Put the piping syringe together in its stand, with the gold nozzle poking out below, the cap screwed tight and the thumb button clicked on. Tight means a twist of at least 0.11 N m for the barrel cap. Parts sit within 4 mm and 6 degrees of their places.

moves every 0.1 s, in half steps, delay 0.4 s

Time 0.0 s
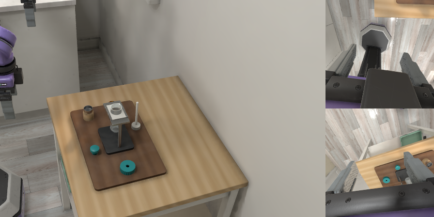C542 R407707475500600501480499598094e340627519 L401692575499600501521501402094e348644640

hold
B505500506
B516500520
B531501539
R512502508 L510504508 B543502554
B547503559
B544502554
B533501541
B518501522
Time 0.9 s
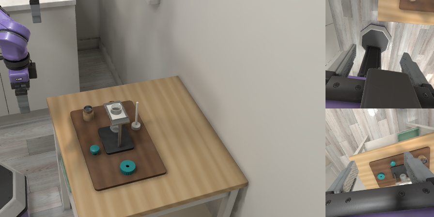C542 R423707487501600501471499596094e354627526 L408691586499600501530501405094e350644647

R486496488
L490494488
hold
R502502500
hold
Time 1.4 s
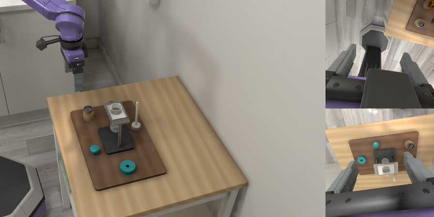C542 R446707509500600500459500591094e370627538 L418692606498600500542501409094e351644657

hold
hold
hold
hold
hold
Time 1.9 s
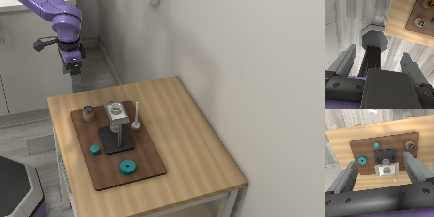C542 R445707508500600501459499591094e370627537 L418692605499600501541501409094e352644657

hold
hold
R506510516
R517522536
R533540567
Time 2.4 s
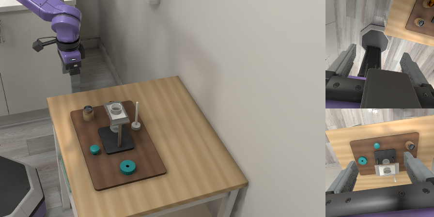C542 R445707508500600501459499591094e370627537 L418692605499600501541501409094e352644657

R545556589e538514519
R554568605e548512503
R556574609e558512497
R558578607e566518495
R556582605e572526503
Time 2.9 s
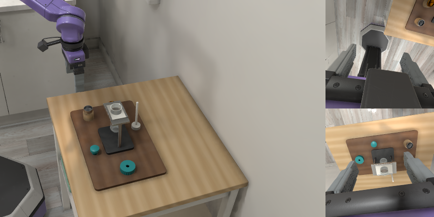C542 R450714518500600500459500591094e374629540 L417692604499600501541501409094e352644657

R556588605e576534507
R554592605e578542513
R552598601
R548604595e578560525
R543610587e576568523
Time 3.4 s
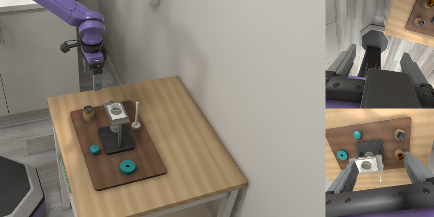C542 R462730540499600500459500591094e387633541 L417692604499600501541501409094e352644657

R539616577e572574525
R533620563e564580529
R525618550
R515598532
R508572516
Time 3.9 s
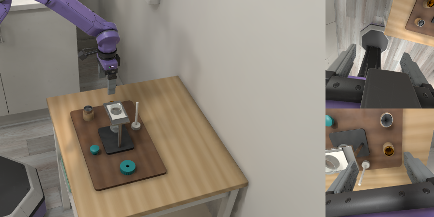C542 R470750557499600500459499591094e403646545 L418692604499600501541501409094e351644657

R504540506
hold
R500504500
hold
hold
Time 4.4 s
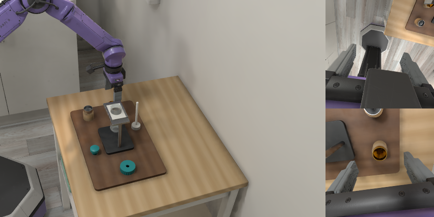C542 R474769564500600501459499591094e412658550 L418692604499600501541501409094e352644657

hold
R500514500500500500464
R500530500
R498542498
R498544498
R498538498
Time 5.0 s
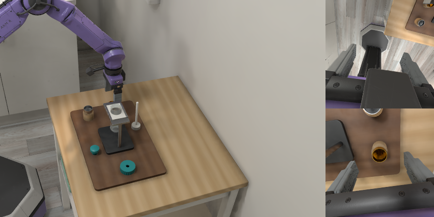C542 R474769564500600501459499591093e412659550 L418692604499600501541501409094e352644657

R500530500
hold
R500508500
hold
R500500500500500500471
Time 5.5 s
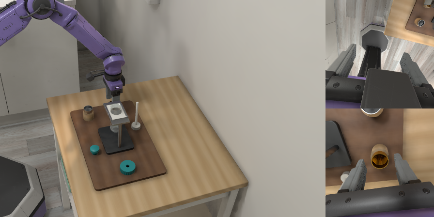C542 R474777564500600501459499591058e415663550 L418692604499600501541501409094e352644657

hold
hold
hold
hold
R500500500500500500494
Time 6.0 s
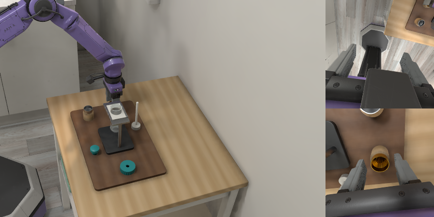C542 R473779564500600501459499591035e415664550 L418692604499600501541501409094e352644657

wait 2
R498476500
R498448500
R500408496
R502380488
R506366472e458424475
R507364454e457426467
R511370432e463432457
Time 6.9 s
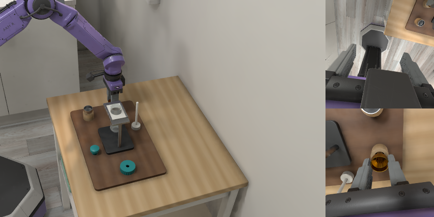C542 R474772564500600501459499591034e413660550 L418692604499600501541501409094e352644657

R513380414e469440446
R516392398e477448440
R518406384e485458436
R520426376
R520448376
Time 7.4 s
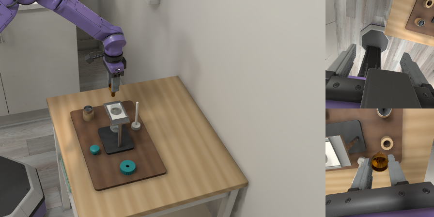C542 R476743552500600501459499591034e405645542 L418692605499600501541501409094e352644657

R516480400
R513504430
R507512464
R504510484
hold
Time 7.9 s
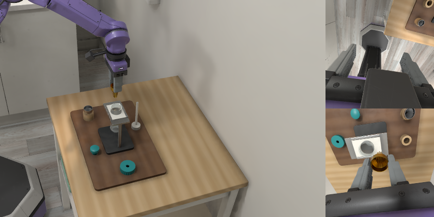C542 R479731529500600501459499591034e404638529 L417692604499600501541501409094e352644657

hold
hold
hold
R500518502
R500538504
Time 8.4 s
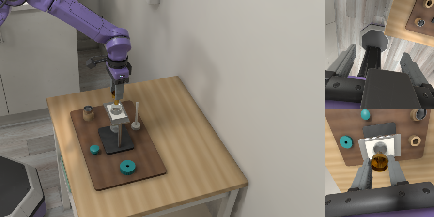C542 R480733525500600501459499591034e405639527 L418692604499600501541501409094e352644657

R500556506
R500560504
R500554502
R500542500
R500528500
R500516500500500498514
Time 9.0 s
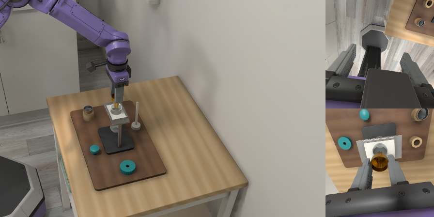C542 R480739526499600501459499591034e408641528 L417692604499600501541501409094e352644657

R500508500500500498512
hold
R498502500500500500500
hold
hold
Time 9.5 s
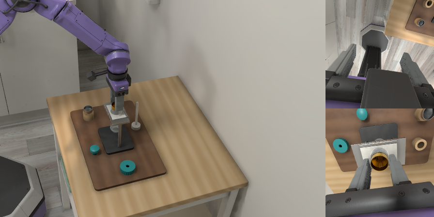C542 R480746526500600501459499591048e410644528 L418692604499600501541501409094e352644657

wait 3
R508488510
R520480522500500500494
R545482543
R567492561
R583508575
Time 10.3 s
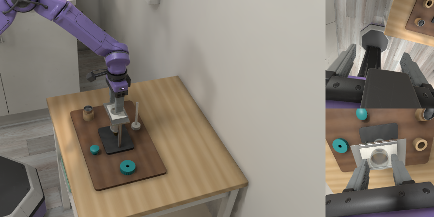C542 R480746526500600501459499591046e410644528 L418692604499600501541501409094e352644657

R585520579
R571528565
R551528547
R528518526
R512508512
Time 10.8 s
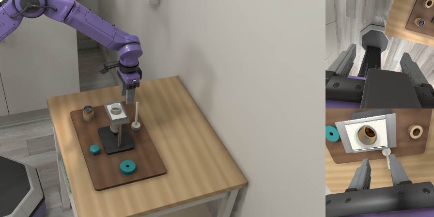C542 R495746540499600500459499591040e417653532 L418692604499600501541501409094e352644657

R504502504
hold
hold
R498522500
R496542502e506518512
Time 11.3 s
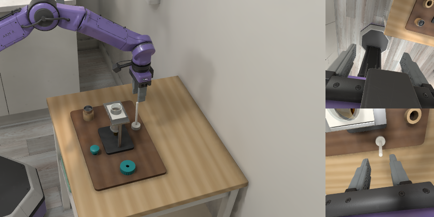C542 R500749544500600501459499591040e422662534 L417692604499600501541501409094e352644657

R494560502
R496562502
R496552500
R498540500
R498524500
hold
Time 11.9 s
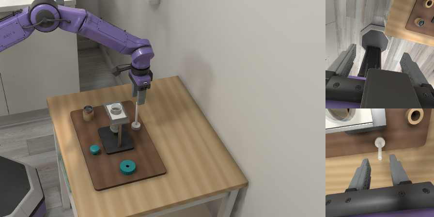C542 R499755545500600501459499591040e424665535 L417692604499600501541501409094e352644657

hold
R500500500500500500466
hold
hold
hold
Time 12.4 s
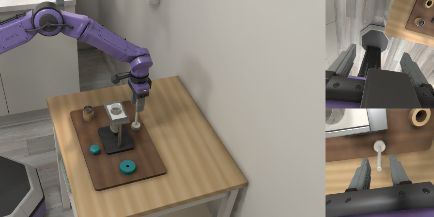C542 R499762545500600501459499591040e425668536 L418692604499600501541501409094e352644657

hold
R500500500500500500497
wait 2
R498478500
R498454500
R498416500
R496390496
R492372492
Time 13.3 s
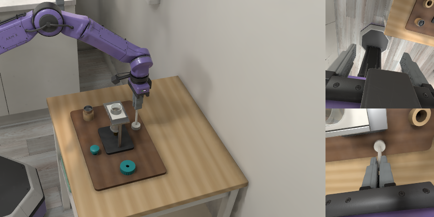C542 R499762545500600501459499591008e425668535 L418692604499600501541501409094e352644657

R488366486
R482366482
R474370474e454434485
R459380463
R445394449
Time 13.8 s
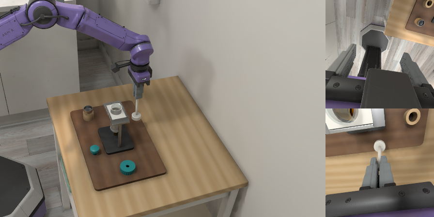C542 R498741544500600501459499591008e419656533 L418692604499600501541501409094e352644657

R431428433
R425462425
R433494433
R451510451
R472512472
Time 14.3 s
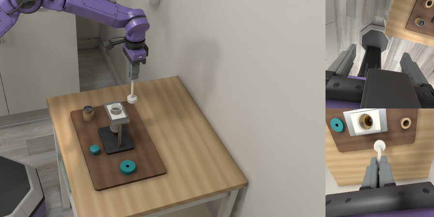C542 R491719537501600501459499591008e408641529 L418692605499600501541501409094e352644657

hold
hold
hold
hold
R500502500
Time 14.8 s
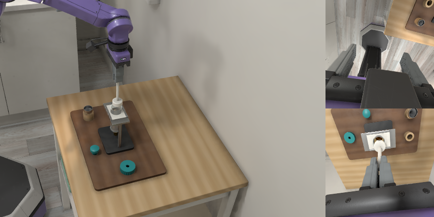C542 R480717526500600501459499591008e400635525 L417692604499600501541501409094e352644657

R500508500
R500512500
R498514500
R498512500
R500512500
R500512500
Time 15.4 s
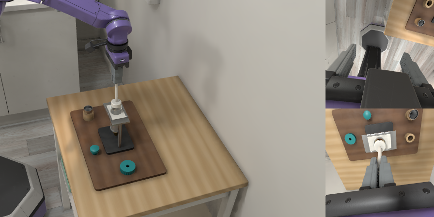C542 R480718526500600501459499591008e400635525 L418692604499600501541501409094e352644657

R500512500
R500510500
hold
hold
hold
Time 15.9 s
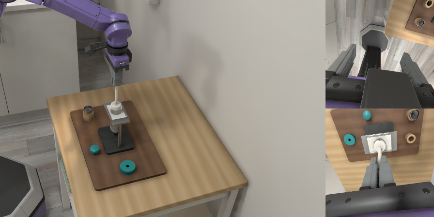C542 R480721526500600501459499591008e401635525 L418692604499600501541501409094e352644657

R498524500
R500550500
R500580500
R502592500
R500586500
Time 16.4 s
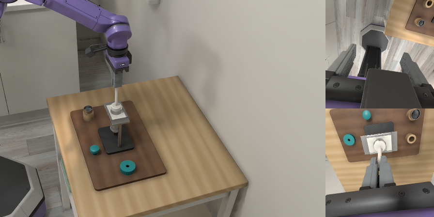C542 R480722526500600501459499591008e402636525 L418692604499600501541501409094e352644657

R498570500e524524512
R498546500
R498528500500500500528
R500514500
hold
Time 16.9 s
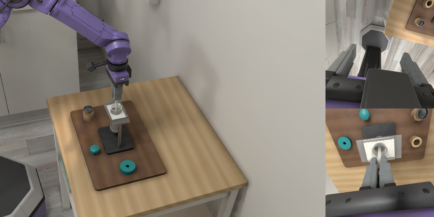C542 R480739526500600501459499591008e408641526 L418692604499600501541501409094e352644657

hold
hold
hold
R498480500
R498460498500498500540
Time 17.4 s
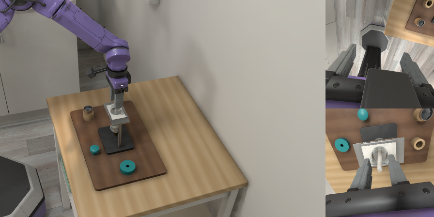C542 R480743526500600501459499591036e409642527 L418692604499600501541501409094e352644657

R502436490500482500540
R508428476500464500534
R519444448500446500500
R533472419500436500500
R538514399500428500500
R540544393500422500500
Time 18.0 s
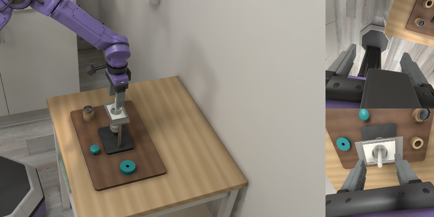C542 R480735525500600501452499588078e406639525 L418692605499600501541501409094e352644657

R536572399500420500500
R534586407498420500500
R529600422500420498500
R527610432500420498500
R521622446500418498500
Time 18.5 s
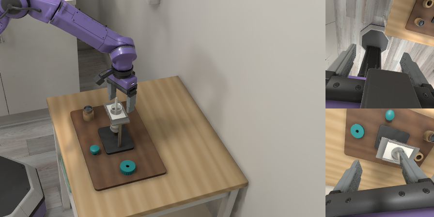C542 R486735508499600501419499558078e412643509 L418692604499600501541501409094e351644657

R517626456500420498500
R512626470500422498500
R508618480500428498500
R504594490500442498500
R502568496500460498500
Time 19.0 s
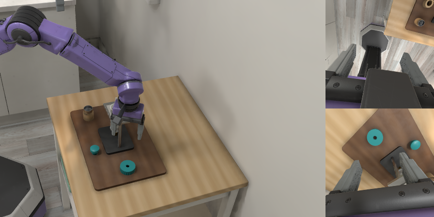C542 R492759493498600501400498498078e422659496 L418692604499600501541501409094e351644657

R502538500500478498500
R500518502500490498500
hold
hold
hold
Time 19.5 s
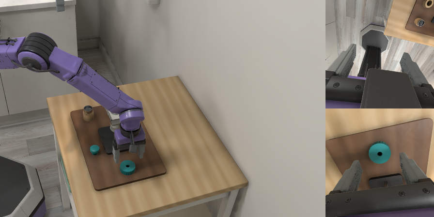C542 R493776490498600500408499462078e426672492 L418692604499600501541501409094e352644657

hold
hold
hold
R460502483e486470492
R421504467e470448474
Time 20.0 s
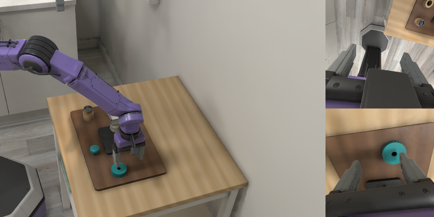C542 R493778490499600500409499459078e426672492 L418692604499600501541501409094e352644657

R397510456
R399514460
R421522467
R446530477
R470536486
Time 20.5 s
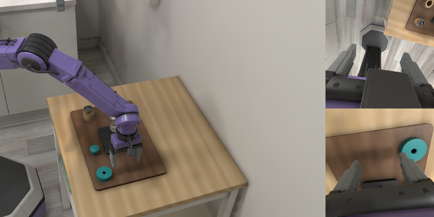C542 R486778487499600500409499459078e423666489 L418692605499600501541501409094e352644657

R486540494
R494536498
R498528500
R500516500
R500508502
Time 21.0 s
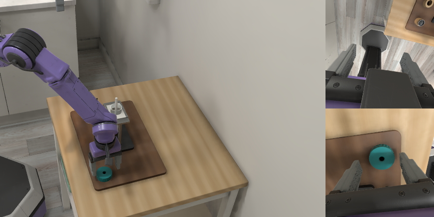C542 R473784481499600500409499459078e420664484 L418692604499600501541501409094e352644657

hold
R500500500500500500467
hold
hold
hold
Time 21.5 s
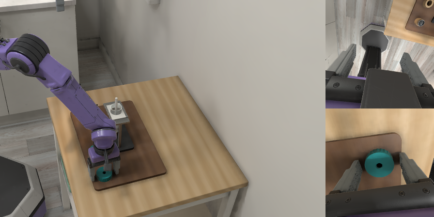C542 R473788481499600500409499459078e422667484 L418692604499600501541501409094e352644657

hold
hold
R500476500500492500500
R500450502500482500500
R502412508500460500500
R502384516500442500500
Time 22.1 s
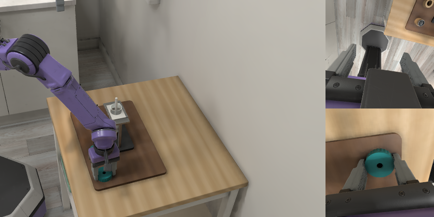C542 R473788481499600500409499459054e422667484 L418692604499600501541501409094e352644657

R502366528500426500500
R505360540500420500500
R507364554500418502500
R509370568498418502500
R511380584498418502500
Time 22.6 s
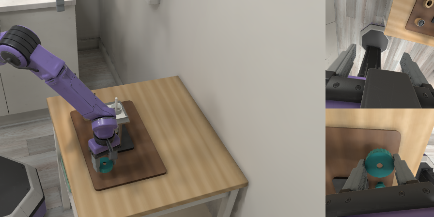C542 R473768484500600500428500431054e414656482 L418692604499600501541501409094e352644657

R514388598500416500500
R514400610500416500500
R516412618500418500500
R516434624500420502500
R516454624500424502500
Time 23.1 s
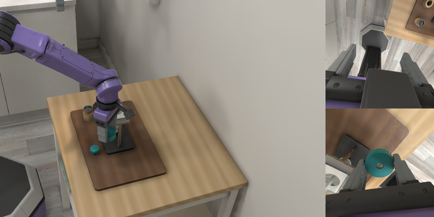C542 R475743499500600499478499402054e405646481 L418692604499600501541501409094e352644657

R514482600502438500500
R509504570502456500500
R505512536502476500500
hold
hold
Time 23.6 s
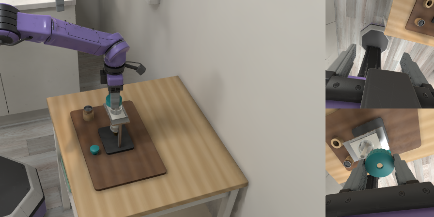C542 R478732522500600498531499405054e408646488 L418692605499600501541501409094e352644657

hold
hold
R500502500
R500506502
R500510502
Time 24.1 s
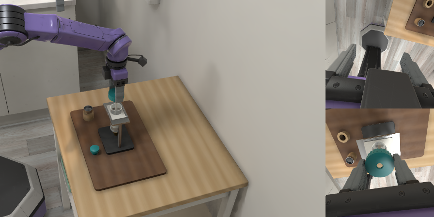C542 R479733525500600499537499407054e410647489 L418692604499600501541501409094e352644657

R500512502
R500514500
R500514500
R500514500
R500514500
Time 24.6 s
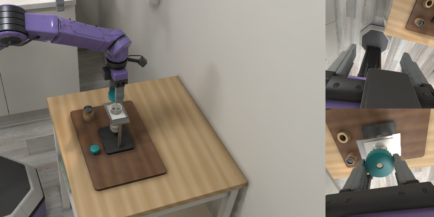C542 R479735526500600499537499407054e411648489 L418692604499600501541501409094e352644657

R500514500
R500514500
R500514500
R500514500
R500514500
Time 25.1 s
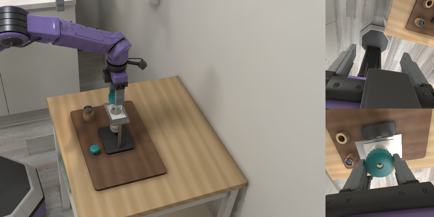C542 R479738526500600499537499407054e412648490 L418692604499600501541501409094e352644657

R500514500
R500516500
R498514500
R498514500
R500514500
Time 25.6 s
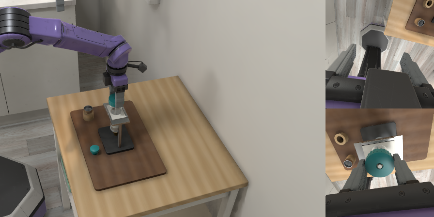C542 R479741526500600499537499407054e413650490 L418692604499600501541501409094e352644657

R500514500
R500514500
R500514500
R500516500
R500516500
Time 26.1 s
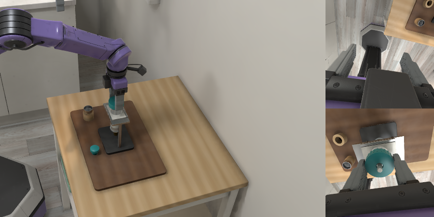C542 R479744526500600499537499407054e414651490 L418692604499600501541501409094e352644657

R500514500
R498512500
R498510500
hold
hold
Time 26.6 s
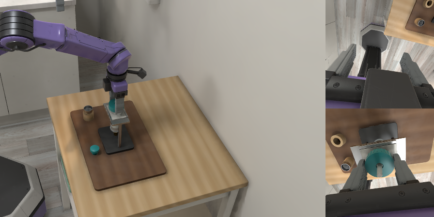C542 R479747526500600499537499407054e415652490 L418692604499600501541501409094e352644657

hold
R500504500500510500500
R500504500500550500500
R500502500500596500500
R500504500500630500500
R500504500500644500500
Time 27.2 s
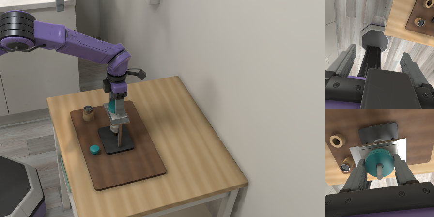C542 R479748526500600499536499407054e415652490 L417692604499600501541501409094e352644657

R500502500500646500500
R500504500500648500500
R500504500500648500500
R500504500500648500500
R500502500500648500500
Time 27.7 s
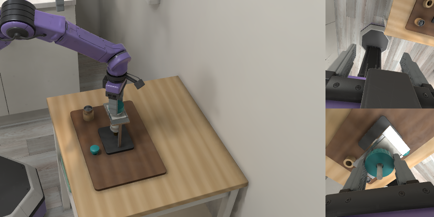C542 R479748526499600500457499410054e414647500 L417692604499600501541501409094e352644657

R500504500500648500500
R500504500500648500500
R500504498500648500500
R500502498500648500500
R500502498500648500500
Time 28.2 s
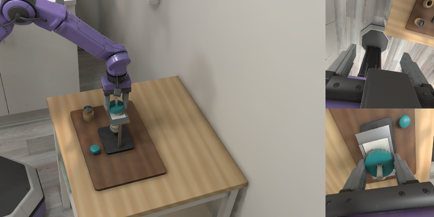C542 R479748526499600501400499492054e412643514 L417692604499600501541501409094e352644657

R500504500500648500500
R500504500500648500500
R500502500500648500500
R500502500500648500500
R500504500500648500500
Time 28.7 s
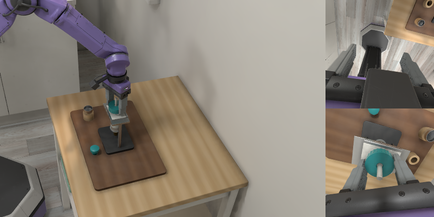C542 R480748526500600501443499582054e411644526 L418692605499600501541501409094e352644657

R500504500500648500500
R500502500500648500500
R500502500500648500500
R500502500500648500500
R500504500500646500500
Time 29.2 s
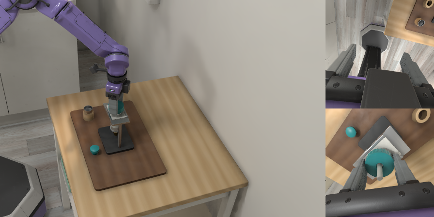C542 R480748526501600500552499585054e410647537 L417692604499600501541501409094e352644657

R500504500500646500500
R500502500500646500500
R500502500500648500500
R500502500500648500500
R500504500500646500500
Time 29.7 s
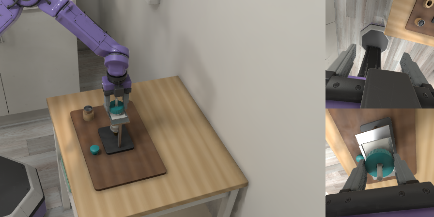C542 R479748525501600500600499508054e410650544 L417692604499600501541501409094e352644657

R500504500500636498500
R500504500500596500500
hold
R500502500500518500500
hold
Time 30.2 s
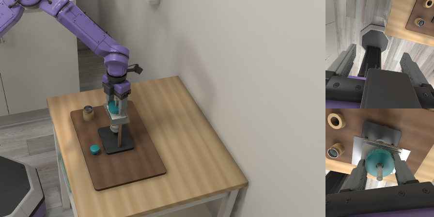C542 R479748526500600499550499413054e409654549 L417692604499600501541501409094e352644657

hold
R500502500500500500514
R500502500500498500512
hold
hold
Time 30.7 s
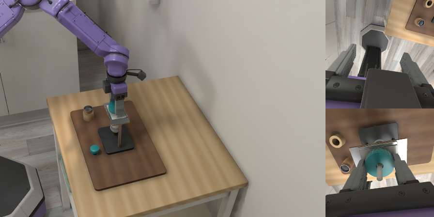C542 R479748526500600499537499407054e409654549 L417692604499600501541501409094e352644657

hold
R500500500500472500500
R500500500500426500500
R500500500500384500500e501476466
R500500500500362500500
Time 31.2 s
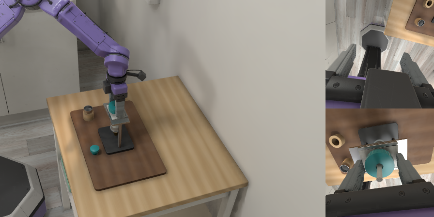C542 R479749526500600499538499407066e409654549 L418692604499600501541501409094e352644657

R500500500500356500500
R500500500500354500500
R500498500500352500500
R498500500500352500500e503480462
R498498500500352500500
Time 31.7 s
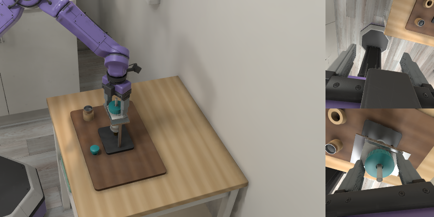C542 R479749525500600499590499456066e410651544 L418692604499600501541501409094e352644657

R498500500500354500500
R500500500500354500500
R500500500500354500500
R500500500500354500500
R500500500500354500500
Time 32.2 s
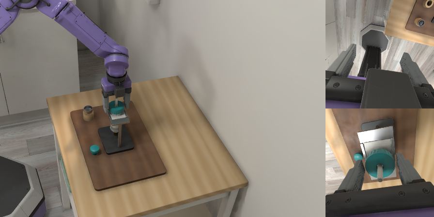C542 R480749525501600500583499556066e410646535 L418692604499600501541501409094e352644657

R500500500500354500500
R500498500500354500500
R500498500500354500500e507500444
R500498500500354500500
R500500500500354500500
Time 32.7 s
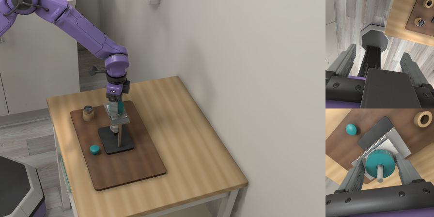C542 R480749526501600501494499600066e412644523 L418692604499600501541501409094e352644657

R500500500498354500500
R500500500500354500500
R500500500500352500500
R500500500500354500500
R500500500500354500500
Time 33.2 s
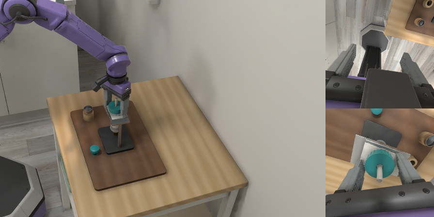C542 R480749526500600501410499544066e413644510 L418692604499600501541501409094e352644657

R500500500500354498500
R500500500500354500500
R500500500500354500500
R500500500500354500500
R500500500500354500500
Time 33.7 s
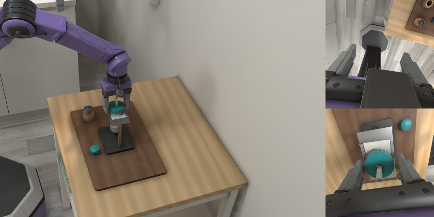C542 R479749526499600500417499444066e415649497 L418692604499600501541501409094e352644657

R500498500500354498500
R500500500500382500500
R500500500500428500500
hold
R500500500500492500479
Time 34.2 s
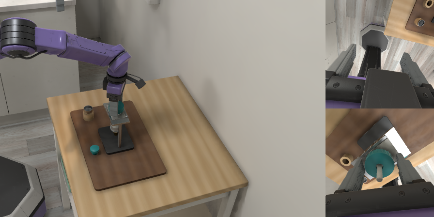C542 R479749526500600499517499401066e416657485 L418692604499600501541501409094e352644657

hold
hold
hold
hold
R498500500500530500500
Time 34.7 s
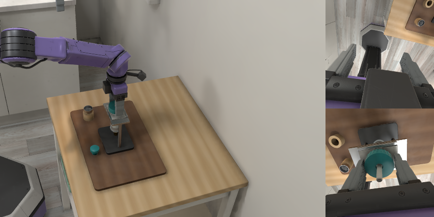C542 R479749526500600499538499407054e416659482 L418692604499600501541501409094e352644657

R498500500500574500500
R498500500500616500500
R500500500500638500500e495464542
R500500500500644500500
R500500500500646500500
R500500500500646500500
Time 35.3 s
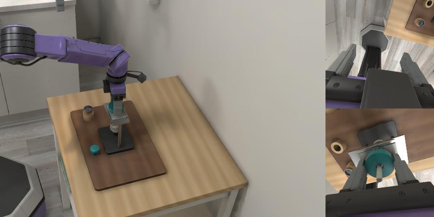C542 R479749526500600499506499400054e416656485 L418692604499600501541501409094e352644657

R500500500500646500500
R500500500500646500500
R500500500500646500500
R500500500500646500500
R500500500500646500500
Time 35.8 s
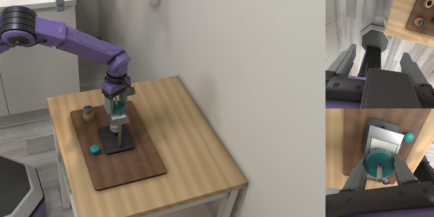C542 R479749526499600500412499453054e415649496 L418692604499600501541501409094e352644657

R500500500500646500500
R500500500500648500500
R500500500500646500500
R500500500498646500500
R500500500498646500500
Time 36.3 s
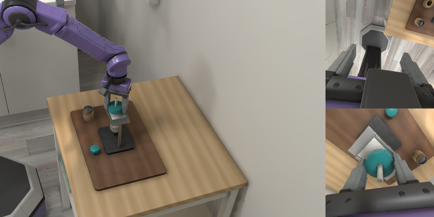C542 R480749526499600501410499543054e413644510 L418692604499600501541501409094e352644657

R500500500500646500500
R500500500500646500500
R498500500500646500500
R498500498500646500500
R498500498500646500500
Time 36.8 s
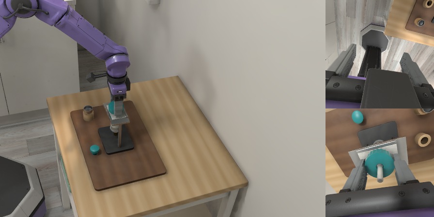C542 R480749526500600501493499600054e412644524 L418692604499600501541501409094e352644657

R500500498500646500500
R500500500500646500500
R500500500500648500500
R500500500500648500500
R500500500500646500500e497524544
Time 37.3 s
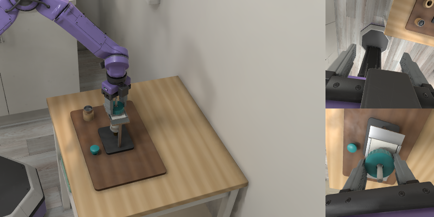C542 R480749525501600501583499556054e411646535 L418692604499600501541501409094e352644657

R500500500500646500500
R500500500500636500500
R500500500500620500500
R500500500500592500500
R500500500500566500500
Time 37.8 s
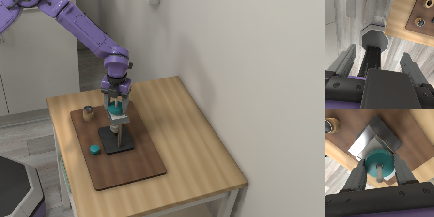C542 R479750525501600500590499457054e410651544 L418692604499600501541501409094e352644657

R500500500500542500500
hold
hold
hold
hold
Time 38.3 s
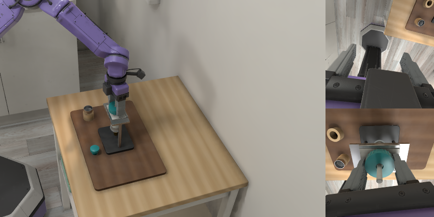C542 R479750526500600499546499411054e410653547 L418692604499600501541501409094e352644657

R500500500500502500516
hold
hold
hold
R498494500
R498476500
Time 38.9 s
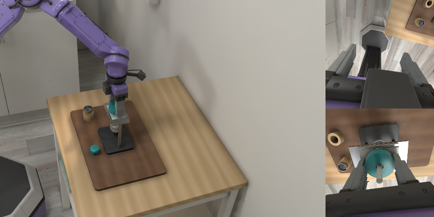C542 R479750526500600499543499410068e410653547 L418692604499600501541501409094e352644657

R500454500
R498426500e474474500
R492414496500500500484e468468501
R478428478
R459462459500502500500
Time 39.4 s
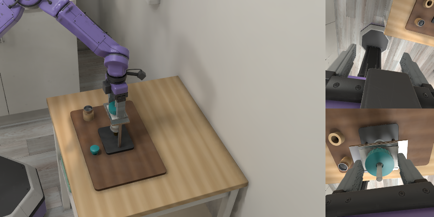C542 R479747526500600499542499409070e409652547 L418692604499600501541501409094e352644657

R441508439500512500500
R431546427500524502500
R435580431500538502500
R443604441500546502500e528524500
R457618455500552500500
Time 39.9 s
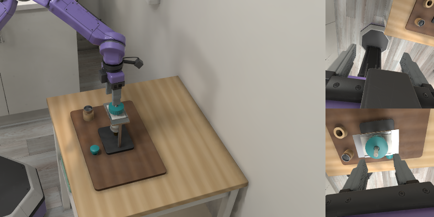C542 R474735520501600499541499409054e402645546 L417692605499600501541501409094e352644657

R469624466498554500500
R480626476498554500500
R486620486500550500500
R492598492500540500500
R496568496500528498500
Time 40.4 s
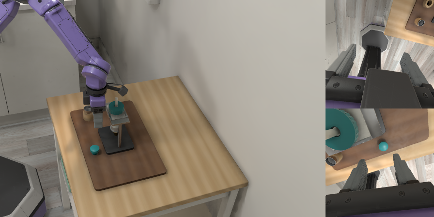C542 R463756509500600500510500401054e408649545 L418692604499600501541501409094e352644657

R500536500
hold
R498504502500502500500
hold
hold
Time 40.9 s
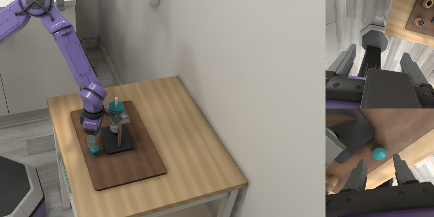C542 R461774507500600500483500401054e416659543 L418692604499600501541501409094e352644657

R500504500e500506506
R500518500
R500536500
R502550500
R502556500
R502548500
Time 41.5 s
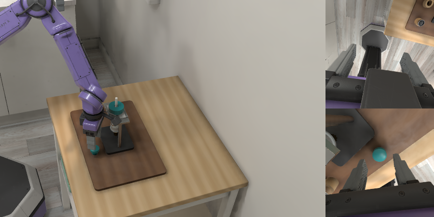C542 R461775507499600500482500402054e417660544 L418692604499600501541501409094e352644657

R500536500
R500520500
hold
hold
R498500500500500500471
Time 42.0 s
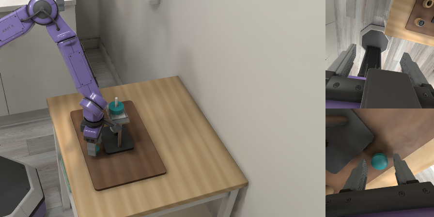C542 R461785507499600500483499402054e421666542 L418692604499600501541501409094e352644657

hold
hold
hold
hold
hold
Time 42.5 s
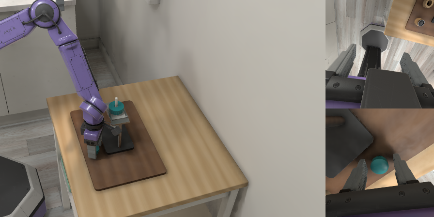C542 R461787507499600500483500402037e422667541 L418692604499600501541501409094e352644657

R500476500500498500490
R500450500500496500500
R502412502500490500500e462448519
R504384506500482500500e450438523
R510364512500478500500e438432527
R516354520500476500500
R522354526500476502500
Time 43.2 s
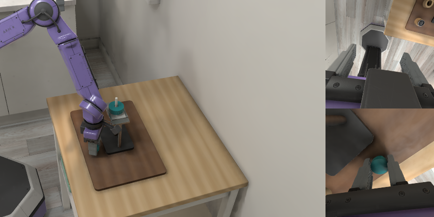C542 R461782507500600500484500401032e419662542 L418692604499600501541501409094e352644657

R531358532500476502500
R541364541500476502500
R549372551500476500500
R557388563500476500500e478486506
R561410569500478500500
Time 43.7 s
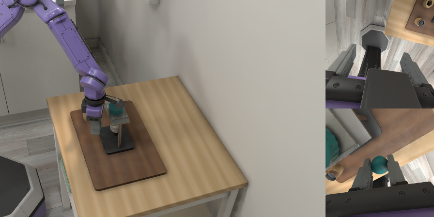C542 R465752511500600500501500400032e406649547 L417692604499600501541501409094e352644657

R553452559500482500500
R541488543500486500500
R522508522
hold
hold
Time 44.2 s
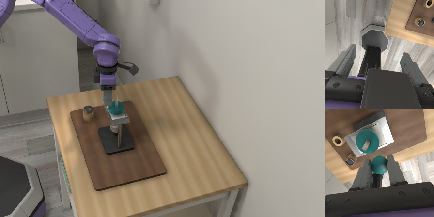C542 R475731522500600499516499401032e402645548 L417692604499600501541501409094e352644657

hold
hold
hold
R502504500
R502508500
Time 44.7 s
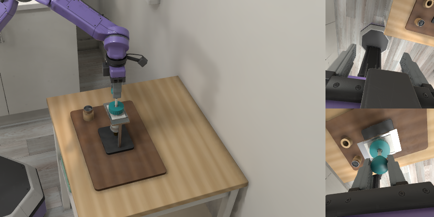C542 R479731526500600499520499402032e403647548 L418692604499600501541501409094e352644657

R502512500
R500512500
R500512500
R500512500
R500514500
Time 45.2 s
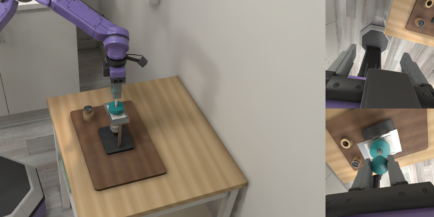C542 R479732526500600499520499402032e404647548 L418692604499600501541501409094e352644657

R500514500
R500514500
R500512500
R500512500
R500512500
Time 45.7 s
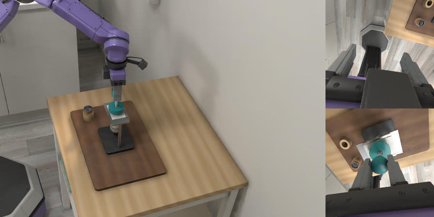C542 R479735526500600499520499402032e405648548 L418692604499600501541501409094e352644657

R500512500
hold
hold
R502502500
hold
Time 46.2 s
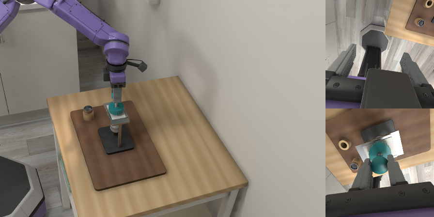C542 R479737526500600499520499402032e405649548 L417691604499600501541501409094e352644657

hold
hold
hold
hold
R500502500500500500538
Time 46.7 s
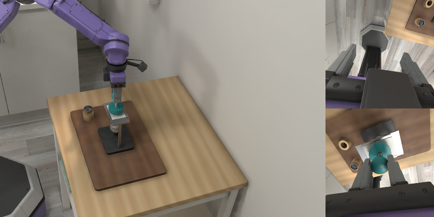C542 R479737526500600499520499402032e405649548 L417692604499600501541501409094e352644657

hold
hold
hold
R500490500
R500470500
R498442500
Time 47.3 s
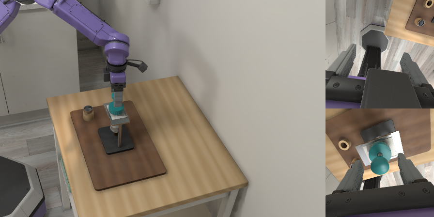C542 R479737526500600499520499402070e405649548 L418692604499600501541501409094e352644657

R492414502e470474502
R486406502e466484519
R486430502e474494520
hold
hold
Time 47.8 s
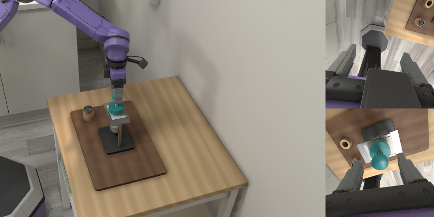C542 R479727526500600499520499402070e403646547 L418692604499600501541501409094e352644657

hold
hold
hold
hold
hold
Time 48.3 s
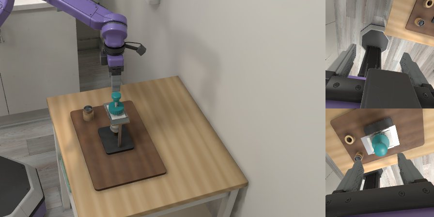C542 R477721526500600499520499402070e399645550 L418692604499600501541501409094e352644657

hold
hold
R500500500
hold
hold
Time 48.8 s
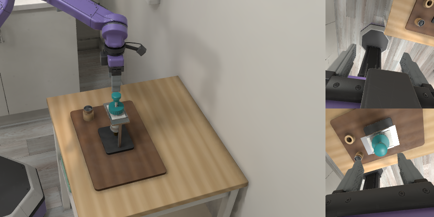C542 R477721526500600499520499402070e400645550 L417692604499600501541501409094e352644657

hold
hold
hold
hold
hold
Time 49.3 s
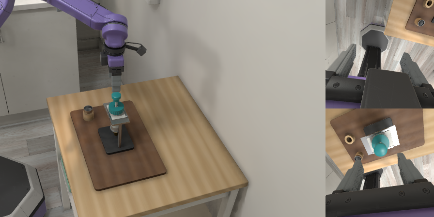C542 R477721526500600499520499402070e400645550 L418692604499600501541501409094e352644657

done
